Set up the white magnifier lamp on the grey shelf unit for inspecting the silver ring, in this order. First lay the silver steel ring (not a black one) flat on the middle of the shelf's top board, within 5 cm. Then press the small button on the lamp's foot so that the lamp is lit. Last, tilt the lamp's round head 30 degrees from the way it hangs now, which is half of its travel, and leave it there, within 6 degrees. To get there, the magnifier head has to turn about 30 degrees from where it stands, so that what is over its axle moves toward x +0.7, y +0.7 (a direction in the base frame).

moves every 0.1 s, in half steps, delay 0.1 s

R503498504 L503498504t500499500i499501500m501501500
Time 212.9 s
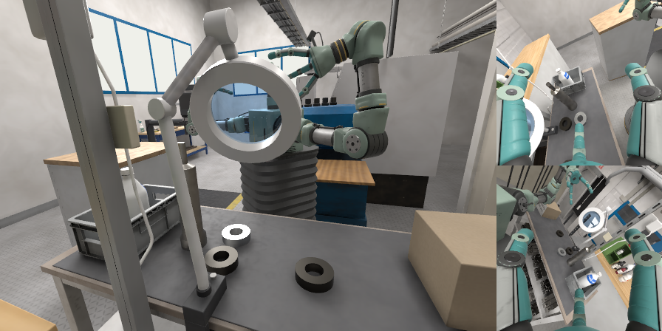C516 R460487537537520409411478459142t500418647i571541647m429541647e414537612 L528487437411537528526490596142t500582647i571459647m429459647e583535415

L503498504504494497500t500491500i492505500m508505500
L503498506507486495500t500488500i490506500m510506500
L503500506513476490500t500489500i490505500m510506500
L503502506516468487500t500492500i490505500m509505500
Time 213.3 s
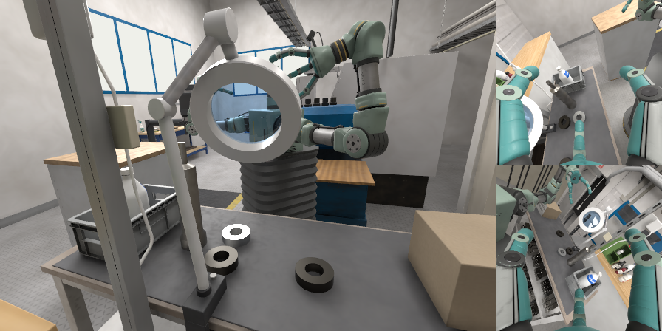C516 R460487537537520409411478459142t500418647i571541647m429541647e414537612 L528488437411538524520486597125t500571647i561465647m439465647e584534416

L501506506520464485500t500494500i490505500m510505500
L499508504522462484500t500495500i490506500m510505500
R501498504 L492510503522460484500t500495500i491506500m510505500
L488512500524460484500t500493500i490506500m510506500
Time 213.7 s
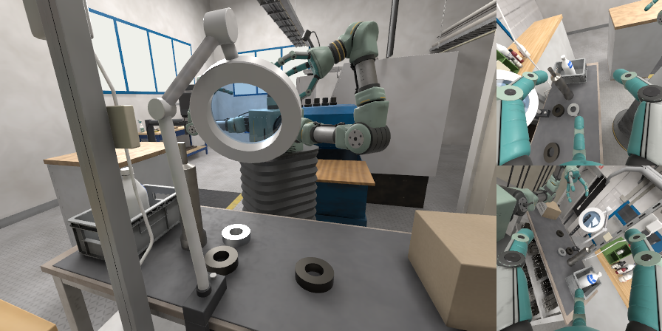C516 R460487537537520409411478459142t500418647i571541647m429541647e414537612 L527489437411544509497473596103t500564647i550471647m450471647e586531416

L482516499524460484500t500492500i490506500m510506500
L479520497524462486500t500492500i490506500m510506500
L475524496522462486500t500492500i491505500m509506500
L470528493522462486500t500491500i496503500m504503500
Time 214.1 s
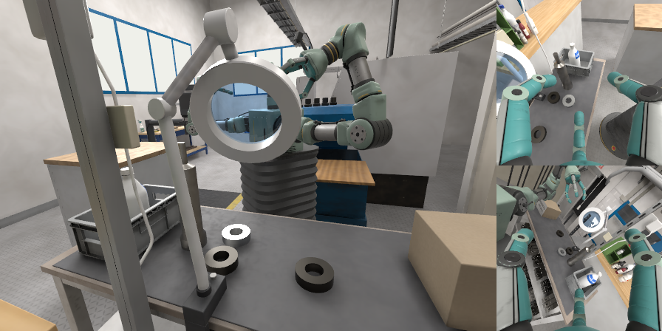C516 R460487537537520409411478459142t500418647i571541647m429541647e414537612 L524493435414551496473461588080t500554647i539478647m461477647e587528417

L464534492522462486500t500491500i496502500m504502500
L458538491524462486500t500489500
L454544489524460486500t500496499i492504498m508505498
L451548488524460486500t500488497i481511494m519511494
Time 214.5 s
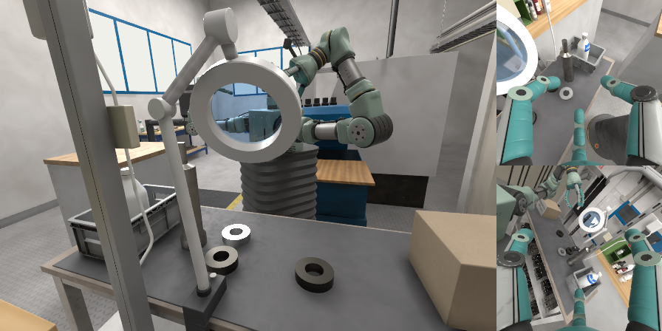C516 R460487537537520409411478459142t500418647i571541647m429541647e414537612 L517500433421560485451453573065t500543647i534480647m466480647e587525417

L449556484524462486500t500496499i496502499m504502499
L445562483524462486500t500499500i506497501m494496501
L442570481524462488500
L440576479524462488500
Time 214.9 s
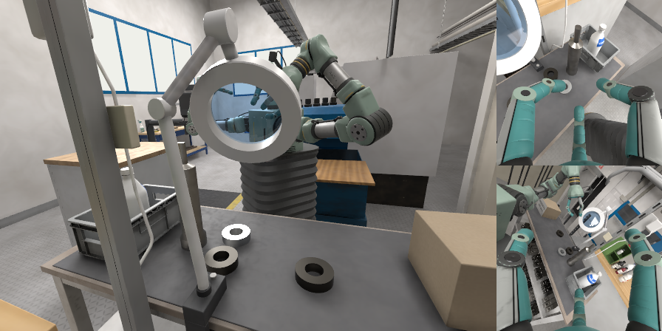C516 R460487537537520409411478459142t500418647i571541647m429541647e414537612 L508511429431569477432449553060t500540646i532481646m468481646e586523417

L442582479524462488500t500501501i503498501
L444590477524462488500
L446596478525460490500
L450604478525460490500
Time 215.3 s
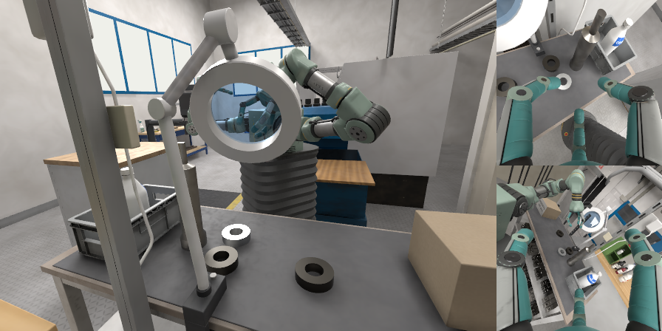C516 R460487537537520409411478459142t500418647i571541647m429541647e414536612 L498526425442577474419449528065t500541647i535480647m465480646e584521417

L456608479525460490500
L462612478525460490500
L470616478523460492500
L476620480523460492500
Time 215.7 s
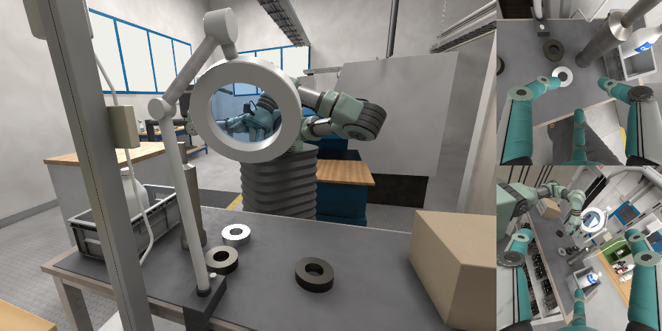C516 R460487537537520409411478459142t500418647i571541647m429541647e414536612 L491546420453584473412452501065t500541647i535480647m465479646e581520416

L485622482523460494500e480516491
L493624485523458494500e482520491
L504622485521458495500
L510618488521460495500
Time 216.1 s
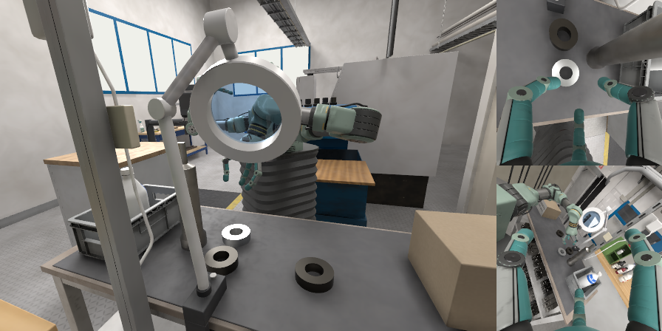C516 R460487537537520409411478459142t500418647i571541647m429541647e414536612 L489567417463590475414457473065t500541647i535480647m465479646e578523414

L517610491519464495500
L519598493518468497500
L521582495514472498500
L520568497512476498500
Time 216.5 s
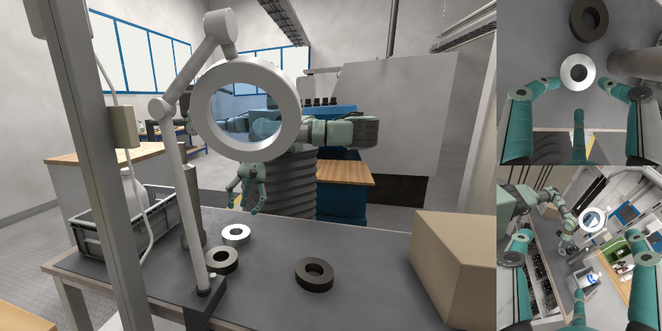C516 R460487537537520409411478459142t500418647i571541647m429541647e414536612 L492585415470593479420463452065t500541647i535480647m465479646e578528414

L516546499508484499500
L510524500
L504506501502496500500
hold
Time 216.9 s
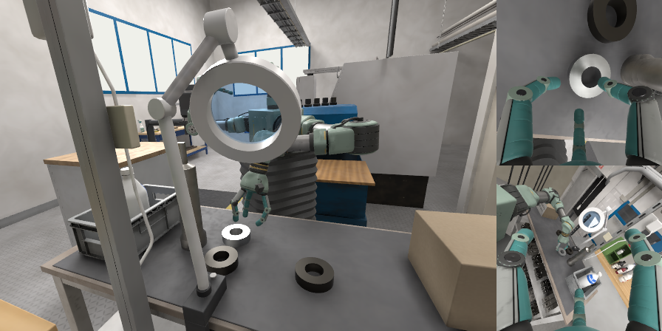C516 R460487537537520409411478459142t500418647i571541647m429541647e414536612 L493592415472594480424466445065t500541647i535480647m465479646e579531414

hold
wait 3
L505494503
L505492505
L505492505
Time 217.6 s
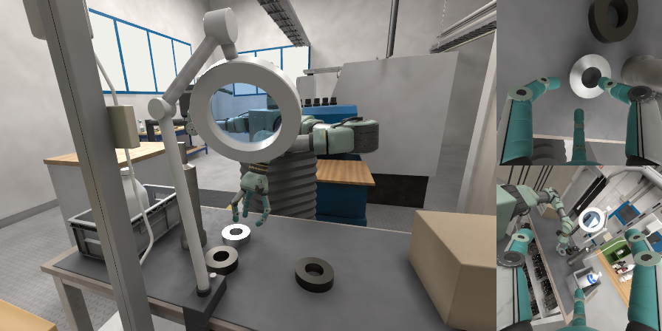C516 R460487537537520409411478459142t500418647i571541647m429541647e414536612 L494592415472594480424466445065t500541647i535480647m465479646e579531414

hold
hold
hold
L498514502t500495500i495503500m504502501
L496532501
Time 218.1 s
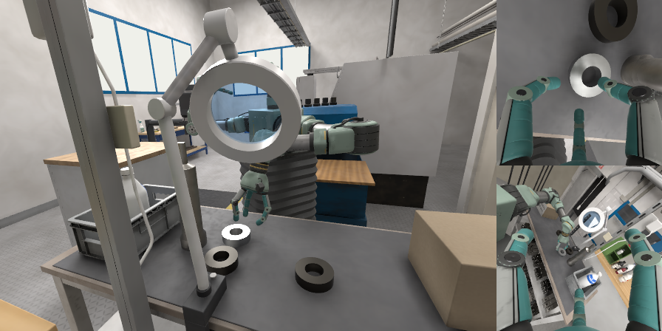C516 R460487537537520409411478459142t500418647i571541647m429541647e414536612 L494591415472594480424466445065t500540647i535480647m465479646e579531414

L494544501t500495500
L496542501t500494500i495503500m504503500
L498534502t500494500i495503500m505503500
L503528504t500494500m505503500
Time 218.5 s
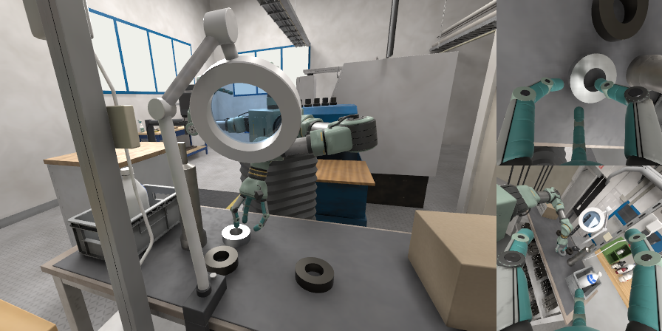C516 R460487537537520409411478459142t500418647i571541647m429541647e414536612 L492598415473594480424466445052t500533647i529483647m470482647e576528413

L505516503t500494500i495503500m505503500
L505508503t500494500i495503500m505503500
L505500503t500494500i495503500m505503500
Lt500494500i495503500m505503500
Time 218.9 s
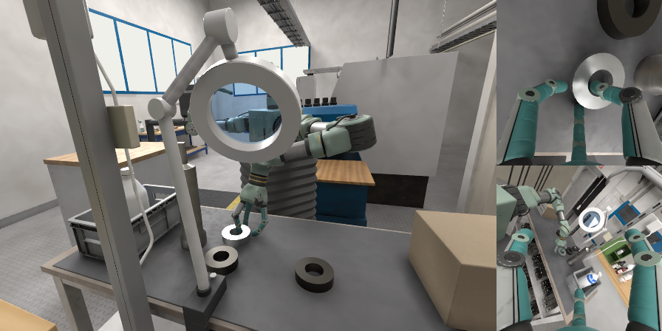C516 R460487537537520409411478459142t500418647i571541647m429541647e414536612 L493602415472594480424466445038t500526647i524486647m476486647e576528413

L505498505t500497500i495503500m505503500
Lt500500499i495503500m505503500
Li495503500m505503500
L507498505i495503499m505503499
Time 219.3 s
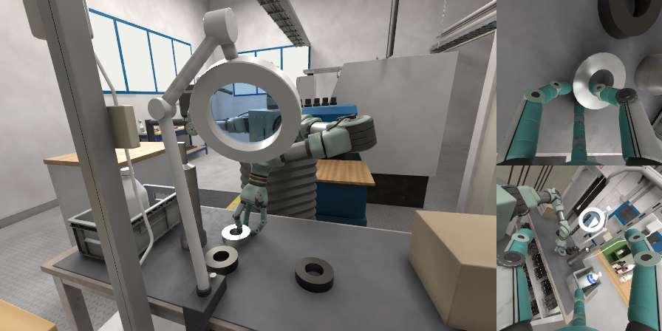C516 R460487537537520409411478459142t500418647i571541647m429541647e414536612 L493602415472594480424466445029t500525647i518489647m481489647e576528413

L507498505i495503500m505503500
Lt500499500i495503500m505503500
L505498505m504503500
Lt500498499i499501499m502501499
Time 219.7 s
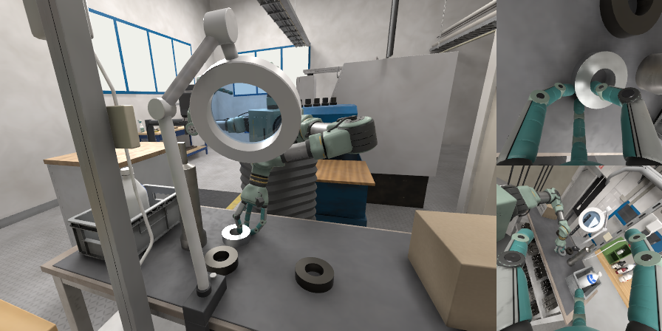C516 R460487537537520409411478459142t500418647i571541647m429541647e414536612 L493602415472594480424466445023t500527647i513492647m486492647e576529413

Lt500486494i486508491m514508491
Lt500474487i474515480m526515480
Lt500467481i468520471m532520471
L502496502t500466481i473521475m525521477
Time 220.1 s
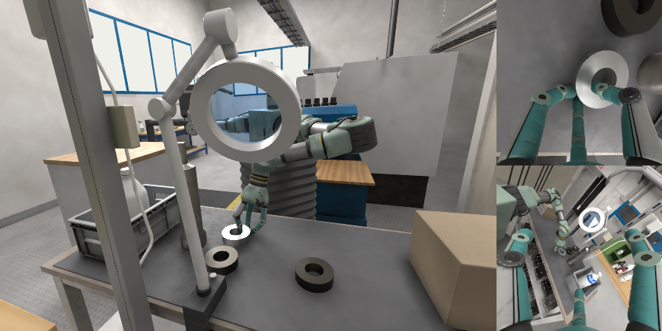C516 R460487537537520409411478459142t500418647i571541647m429541647e414536612 L494603416473594480424466445015t500527647i507492644m495492643e576529413

Lt500471485i480518482m516518485
Lt500476488i484517486m511517489
Lt500474487i483519485m513518488
L502494502t500470484i480521481m515520484
L502486502t500467481i478522478m518522481
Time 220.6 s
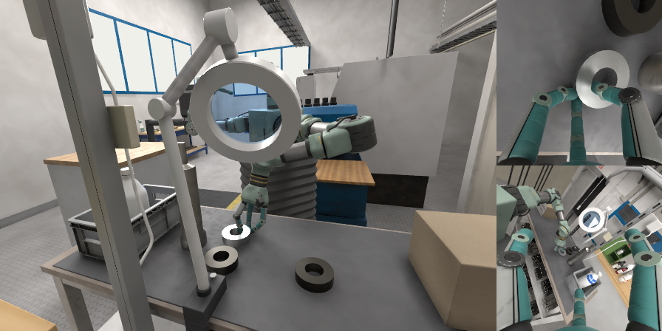C516 R460487537537520409411478459142t500418647i571541647m429541647e414536612 L494603416473594481424467445015t500527647i506493644m495492643e576528413

L502476502t500465480i477523476m519523480
L500460502t500467481
L501446504
L501440504i481523478m516523482
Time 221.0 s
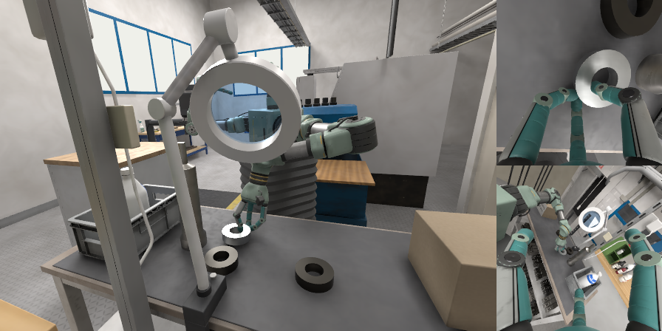C516 R460487536537520409411478459142t500418647i571541647m429541647e414536612 L494599415474595481424467444012t500527647i504493643m497493642e577529413

L501444506
L503452504i482523479m514523483
L503470504
Li482524480m513523484
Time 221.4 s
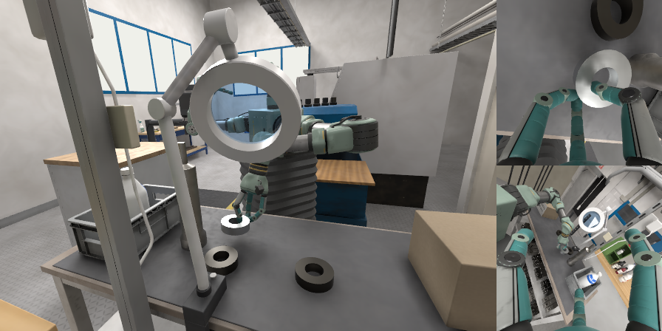C516 R460487537537520409411478459142t500418647i571541647m429541647e414536612 L494592416473594481424467444012t500527647i504493643m497493642e578529414

hold
Lt500466480i483524480m512523485
hold
L509490492495498507500i485525480m511524485
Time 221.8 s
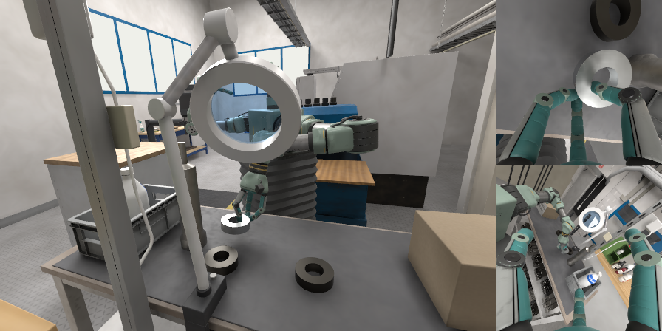C516 R460487537537520409411478459142t500418647i571541647m429541647e414536612 L494592415473595481424467444012t500527647i504493643m496493643e578529414

L524488472491490509500
L542486449492482511500i486525481m510524486e551608524
L562488431495476507500e550604530
L572490432502474498500m509524487e543574527
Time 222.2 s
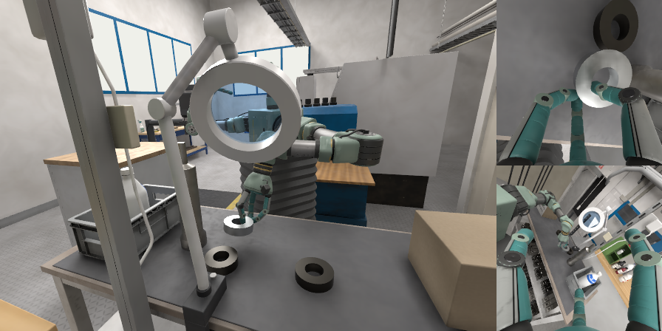C516 R460487537537520409411478459142t500418647i571541647m429541647e414536612 L499591408471593476430463440012t500527647i504493644m496493643e586544417

L570492444509476491500t500465479i487526481m508524487
L559500462512482486500
L546514474512486486500i488526482m506525488
L532530485508490489500
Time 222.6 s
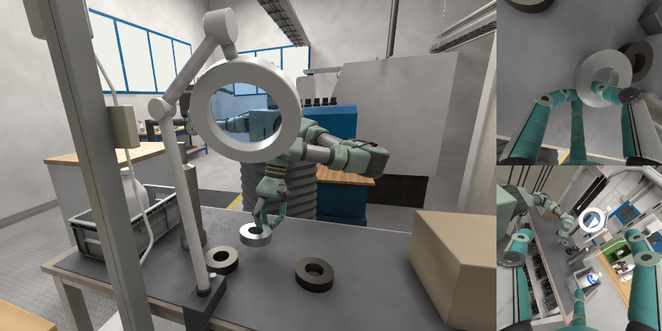C516 R460487537537520409411478459142t500418647i571541647m429541647e414537612 L510593399481596480435472429012t500527647i504494644m496493643e589550420

L519536493
L510534498500498498500
L507526503
L503514504
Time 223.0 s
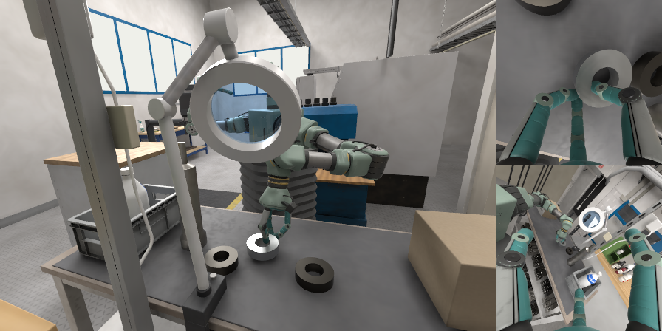C516 R460487537537520409411478459142t500418647i571541647m429541647e414537612 L512600398485597482436477427012t500527647i504494643m496494643e590551420

hold
L501494504
hold
hold
L501496504500500500500t500480491i494514492m506509495
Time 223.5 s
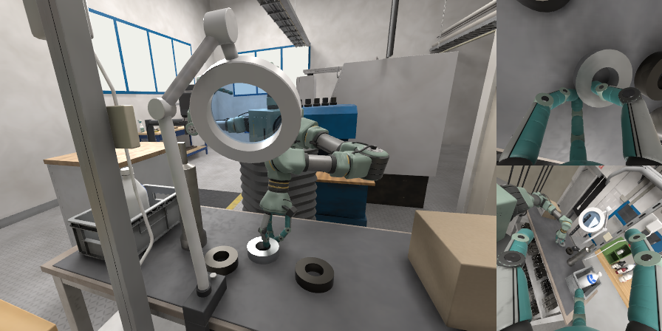C516 R460487537537520409411478459142t500418647i571541647m429541647e414537612 L512602398485597482436477427012t500527647i504494643m496494643e590552420

Lt500501500i499500500m501500500
L503488504496500503500t500502500i501499500m499499500
L503480506493500505500t500503500i503499500m497499500
L503466506487500510500t500503500i504499500m496499500
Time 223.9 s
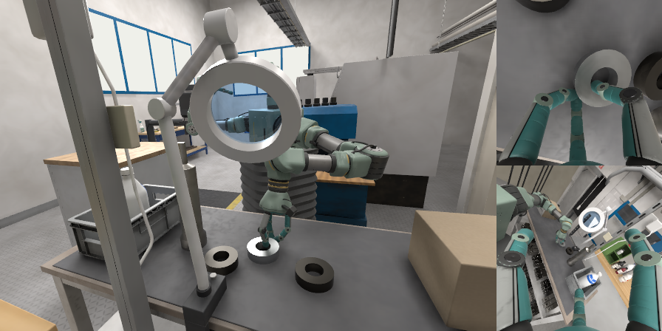C516 R460487537537520409411478459142t500418647i571541647m429541647e414537612 L512601398484597481436475427016t500529647i505492644m496492643e590552420

L505452503486500514500t500507500i513495501m487494502
L502440498481500519500t500514500i523489502m477489503
L495434485477500522500t500521499i529486502m470486503
L483442458472502525500t500525500i531485502m469485502
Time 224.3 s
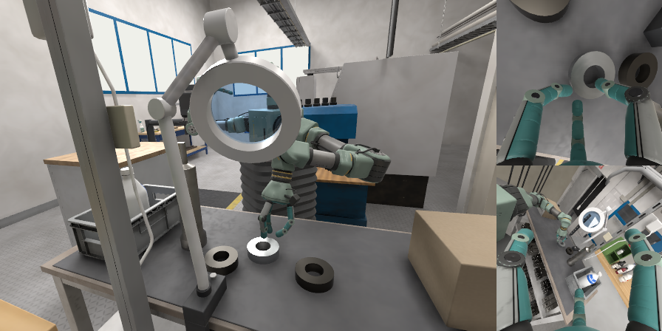C516 R460487537537520409411478459142t500418647i571541647m429541647e414537612 L511592397475592471439462430052t500543647i525484646m476483646e594556423

L470452430468502527500t500527500i529485501m471485501
L459464407466504530500t500525500i527485500m472485500
L452472394466504530500t500521500i523487499m477487499
L452476392466504530500t500511499m485492499
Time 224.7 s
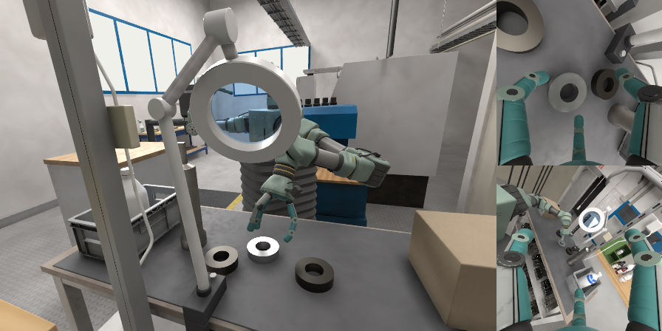C516 R460487537537520409411478459142t500418647i571541647m429541647e414537612 L505585383460580456446441440124t500575647i558466647m442466647e593560424

L454478392466504530500
L458480402468504527500t500498500
L459482409472504525500t500497500
L463482421473504523500
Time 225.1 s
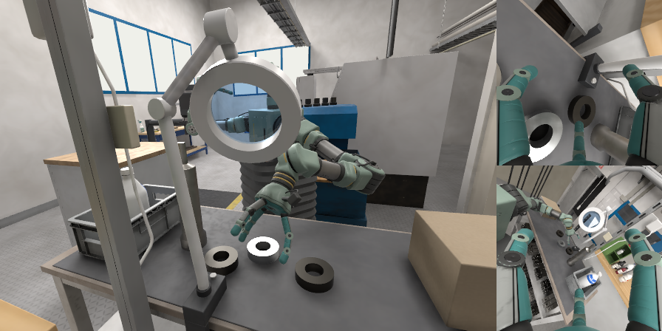C516 R460487537537520409411478459142t500418647i571541647m429541647e414537612 L497581364448564444455423454137t500577647i566462646m435462647e589566424

L468484428477502522500
L474486439481502519500
L478488451484502515500
L487492470489502510500
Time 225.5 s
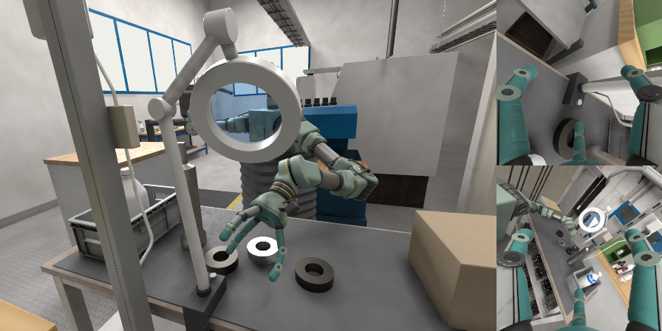C516 R460487537537520409411478459142t500418647i571541647m429541647e414537612 L491579352440551438464414464136t500576647i566462646m435462647e584570424

L494494487
L500496498
hold
hold
hold
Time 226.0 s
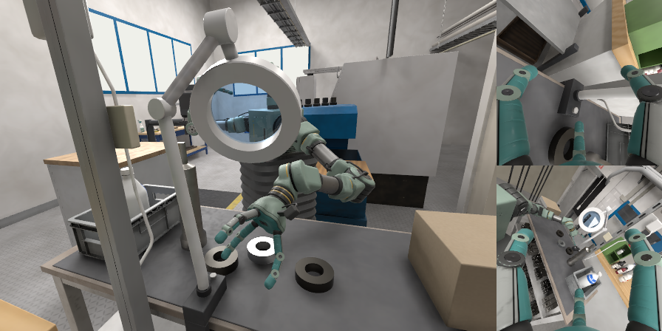C516 R460487537537520409411478459142t500418647i571541647m429541647e414536612 L490579350439548437465412466136t500576647i566462646m435462647e583572424

L483502484
L467510469
L462522464
L472532474
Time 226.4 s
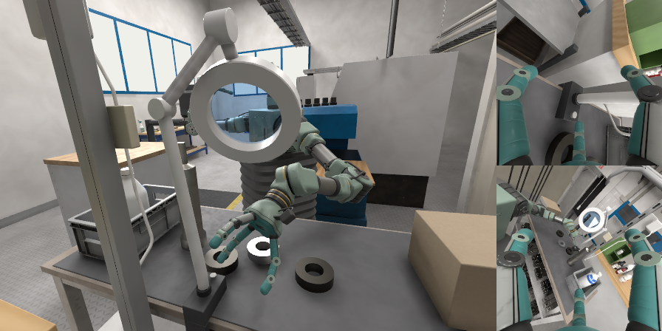C516 R460487537537520409411478459142t500418647i571541647m429541647e414536612 L486581346439548437465413466136t500576647i566462646m435462647e578571422

L486536488
L497530496
L502516502
L505506503
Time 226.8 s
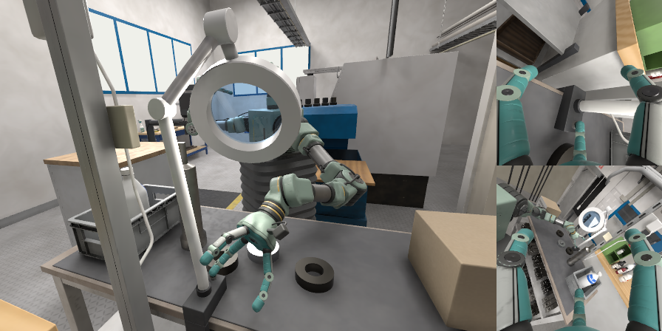C516 R460487537537520409411478459142t500418647i571541647m429541647e414536612 L484586344439548438466412466135t500576647i566462646m434465647e576573422

L503488504m500496500
L502468502498500498500
L511446502492504499500m500494499
L523430504484508499500
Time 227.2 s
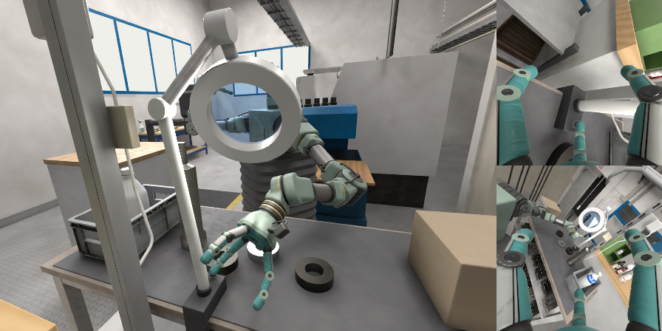C516 R460487537537520409411478459142t500418647i571541647m429541647e414536612 L484582344439548437465412467136t500576647i566462646m434462647e576571421

L544428511474514500500m500500499
L562432520468520501500m500501500
L582442529462522502500
L592448540460520502500
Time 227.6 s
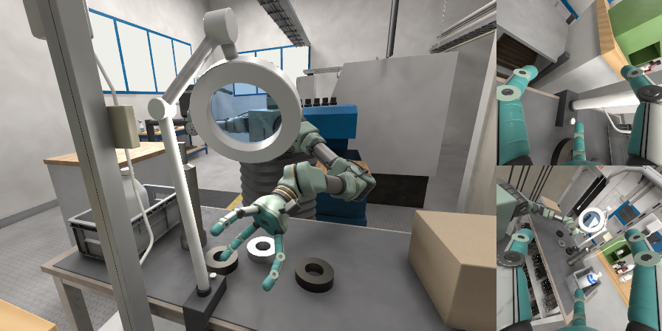C516 R460487537537520409411478459142t500418647i571541647m429541647e414536612 L493571346432537437463408486136t500576647i566462646m434461646e586570425

L601454550458516503500
L605456560458514503500
L606458568456512503500
L605458574456510505500
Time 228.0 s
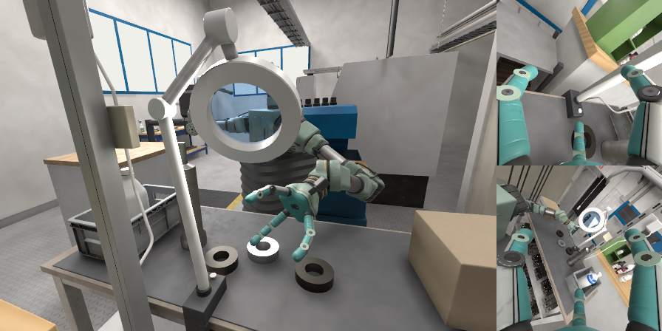C516 R460487537537520409411478459142t500418647i571541647m429541647e414537612 L510564355426521436464407512136t500576647i566462646m434461646e600578438

L600456577454508505500
L591452576455504507500e566524597
L577448573455502507500e555520586
L561442565457500509500
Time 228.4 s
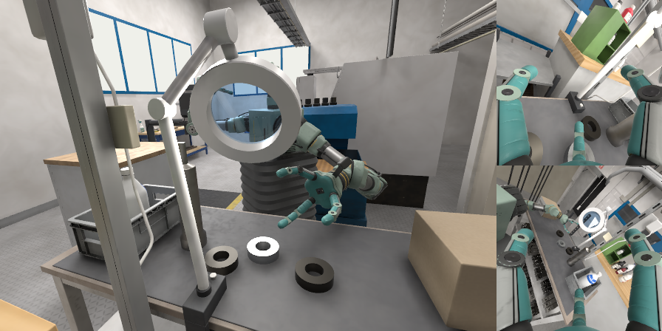C516 R460487537537520409411478459142t500418647i571541647m429541647e414537612 L526556367424501435467413536136t500576647i566462646m434461646e612583455

L541438552461498508500
L523436541465496510500
L507438529469496509500
L497444521475496508500
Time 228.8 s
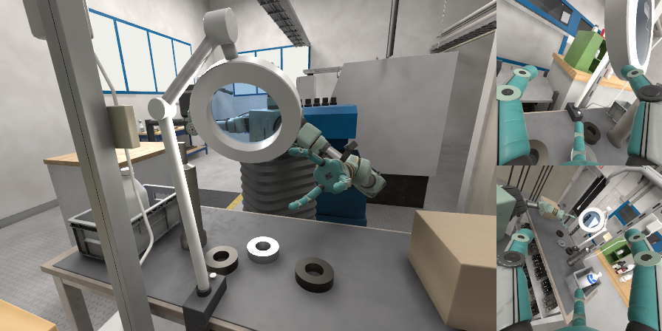C516 R460487537537520409411478459142t500418647i571541647m429541647e414537612 L531545375425484435471421554136t500576647i566462646m434461646e614587462

L496462513483498505500
hold
L501492504
hold
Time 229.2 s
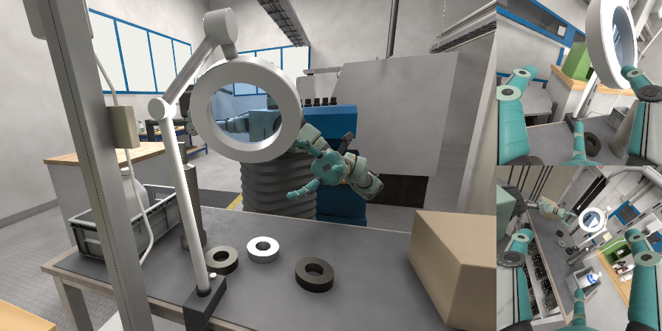C516 R460487537537520409411478459142t500418647i571541647m429541647e414537611 L530541376426478436472425559136t500576647i566462646m434461646e613588461

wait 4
L501498504
hold
hold
hold
L477478498
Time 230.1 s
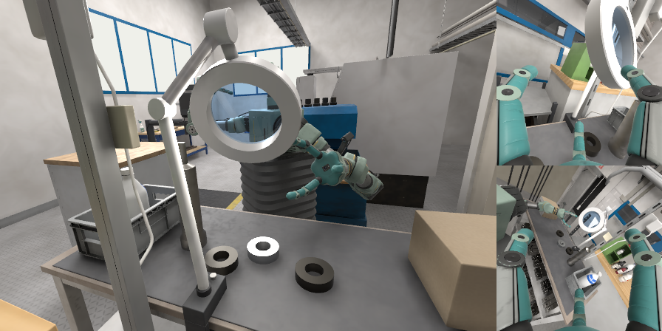C516 R460487537537520409411478459142t500418647i571541647m429541647e414537612 L530541376426478436472425559136t500576647i566462646m434461646e612588461

L452458492
L427436486
L418428481
L422428482
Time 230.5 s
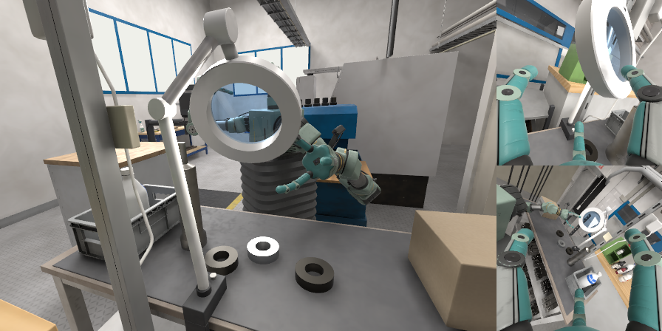C516 R460487537537520409411478459142t500418647i571541647m429541647e414537612 L520533374426477436472425559136t500576647i566462646m434461646e603589450

L429434485
L444444491
L455452497502500500500
L476460514506502499500
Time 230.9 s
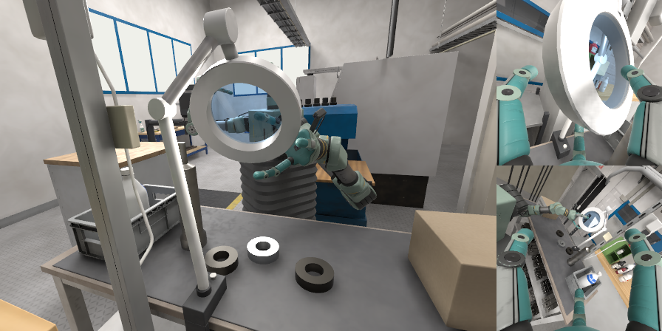C516 R460487537537520409411478459142t500418647i571541647m429541647e414537612 L509523371426478436472424559136t500576647i566462646m434461646e593585438

L493462534510504498500
L510460551518506497500
L518454564522508496500
L522444571524510498500m501504501
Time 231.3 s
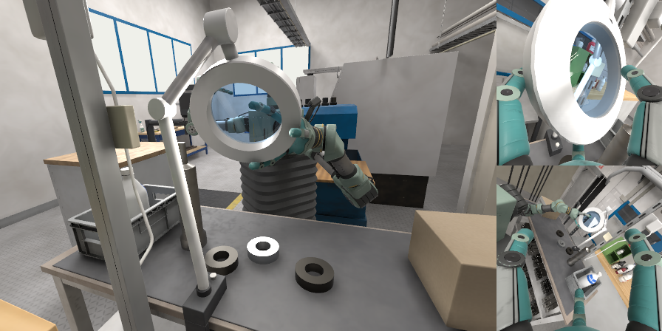C516 R460487536537520409411478459142t500418647i571541647m429541647e414537612 L509518376424484436472420553140t500576647i567460646m432456645e594581435

L523438577526512498500m503507502
L522432575528512499500i499503501m505508503
L519430570528512499500i499504502m506510504
L516432562526510500500i498505502m505514504
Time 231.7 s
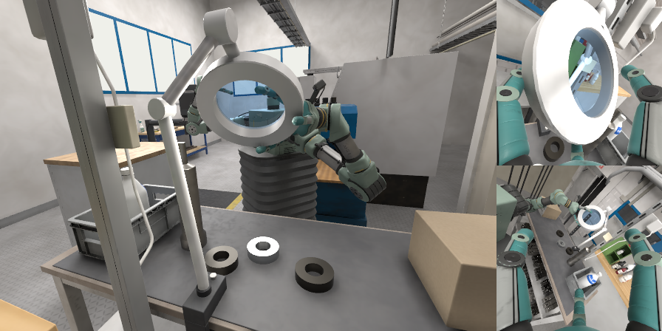C516 R461487537537520409411478459142t500418647i571541647m429541647e414537612 L513510387421495440474413541142t500576647i568458645m432452644e596571431

L511436553522508500500i497507502m506517505
L507444541518506501500m507518505
L503452532514506502500i496508502m507520505
L500464522509504503500i496508503m508521505
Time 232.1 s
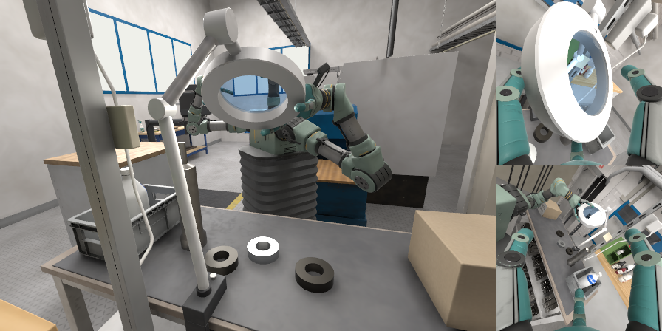C516 R461487537537520409411478459142t500418647i571541647m429541647e414537612 L516503393418503443475408531142t500576647i568460646m432453644e596562427

Li496508503m508522505
Li495508503m510520505
L491484508m510521505
Li494508503m510522505
Li493508503m510523505
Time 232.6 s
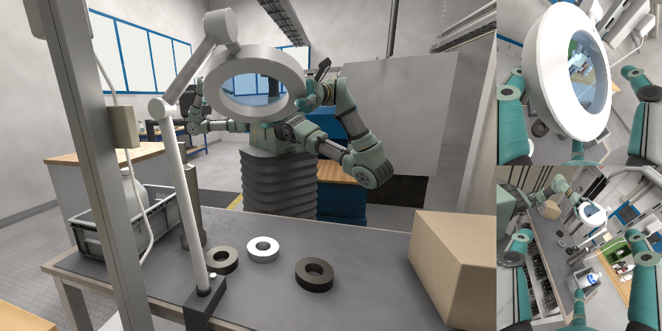C516 R461487537537520409411478459142t500418647i571541647m429541647e414537612 L516502395418505444475408530140t500576647i569461646m433457645e596560426

L499492506m510524505
L511506508i492508503m510525505
L533514515501500504500i492507503m510524505e516536526
L559516527502502502500m510521504
L579508536504504501500i498500500m507516502
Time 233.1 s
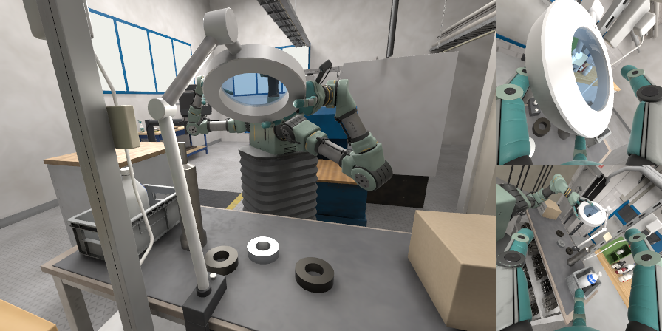C516 R459487537537520409411478459142t500418647i571541647m429541647e414537612 L518504395417504444475408530128t500576647i562468648m437470649e597565429

L590502540504506499500i503495498m503513500
L585496539504506499500i505494498m502507500
L570498531504506497500i505495498m494490498
R498498502 L544498523i503497499m493484498
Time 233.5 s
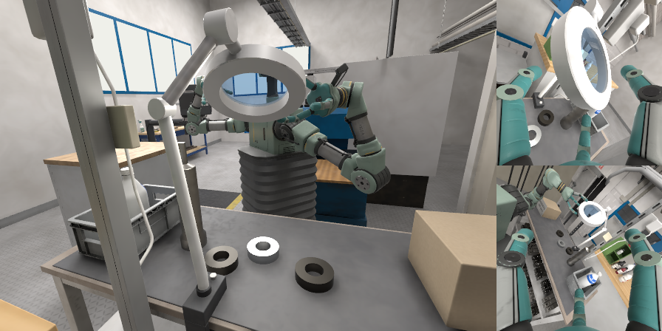C516 R461487537537520409412477459142t500418647i571541647m429541647e414536612 L532505402416505446476408529125t500576647i564464647m441482650e601569433

Lm493485497
R494500503 L505498507m497489498
L501496504
hold
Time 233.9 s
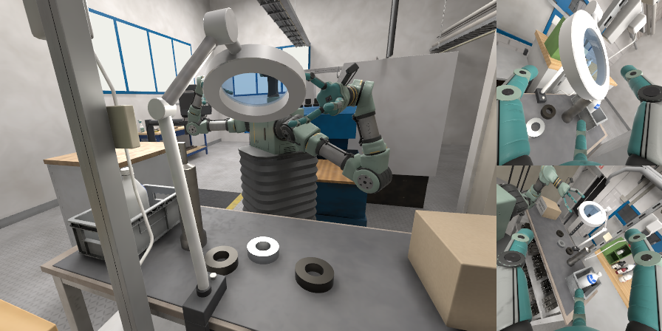C516 R460487537537520409411478459142t500418647i571541647m429541647e414537612 L536505403415506447475408529135t500576647i566462647m434464647e602569434

hold
hold
hold
hold
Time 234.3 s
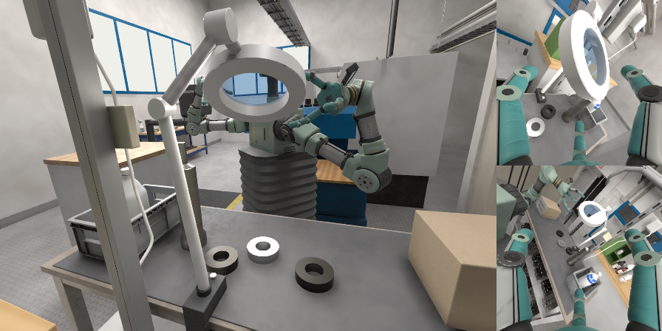C516 R460487537537520409411478459142t500418647i571541647m429541647e414537612 L536505404415506447475408529135t500576647i566462647m435463647e602569434

hold
hold
L503496506
hold
hold
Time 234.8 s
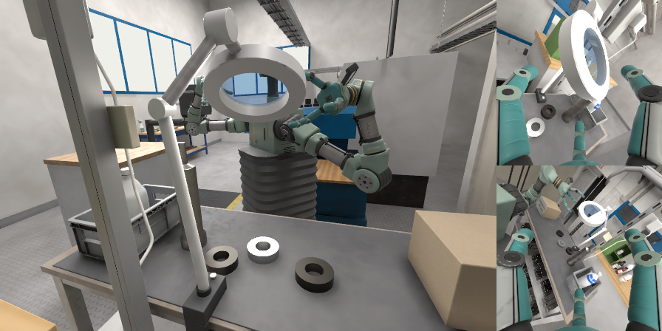C516 R460487537537520409411478459142t500418647i571541647m429541647e414537612 L536505404415506447475408529135t500576647i566462647m435463647e602569434

hold
hold
hold
hold
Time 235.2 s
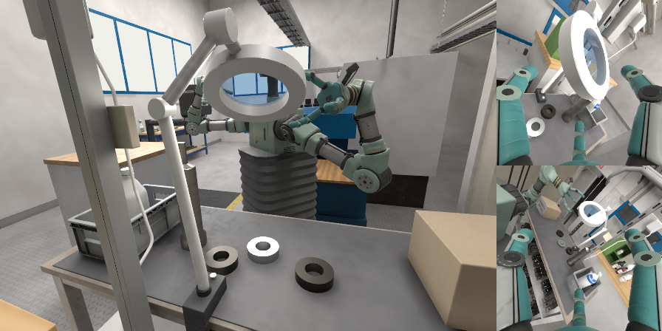C516 R460487537537520409411478459142t500418647i571541647m429541647e414537612 L536505404415506447475408529135t500576647i566462647m435463647e602569434

hold
hold
hold
hold
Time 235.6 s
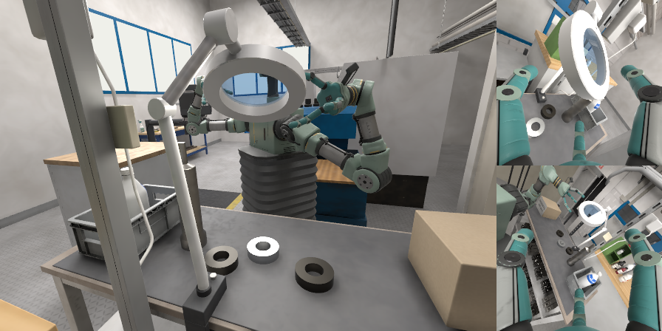C516 R460487537537520409411478459142t500418647i571541647m429541647e414537612 L536505404415506447475408529135t500576647i566462647m435463647e602569434

done
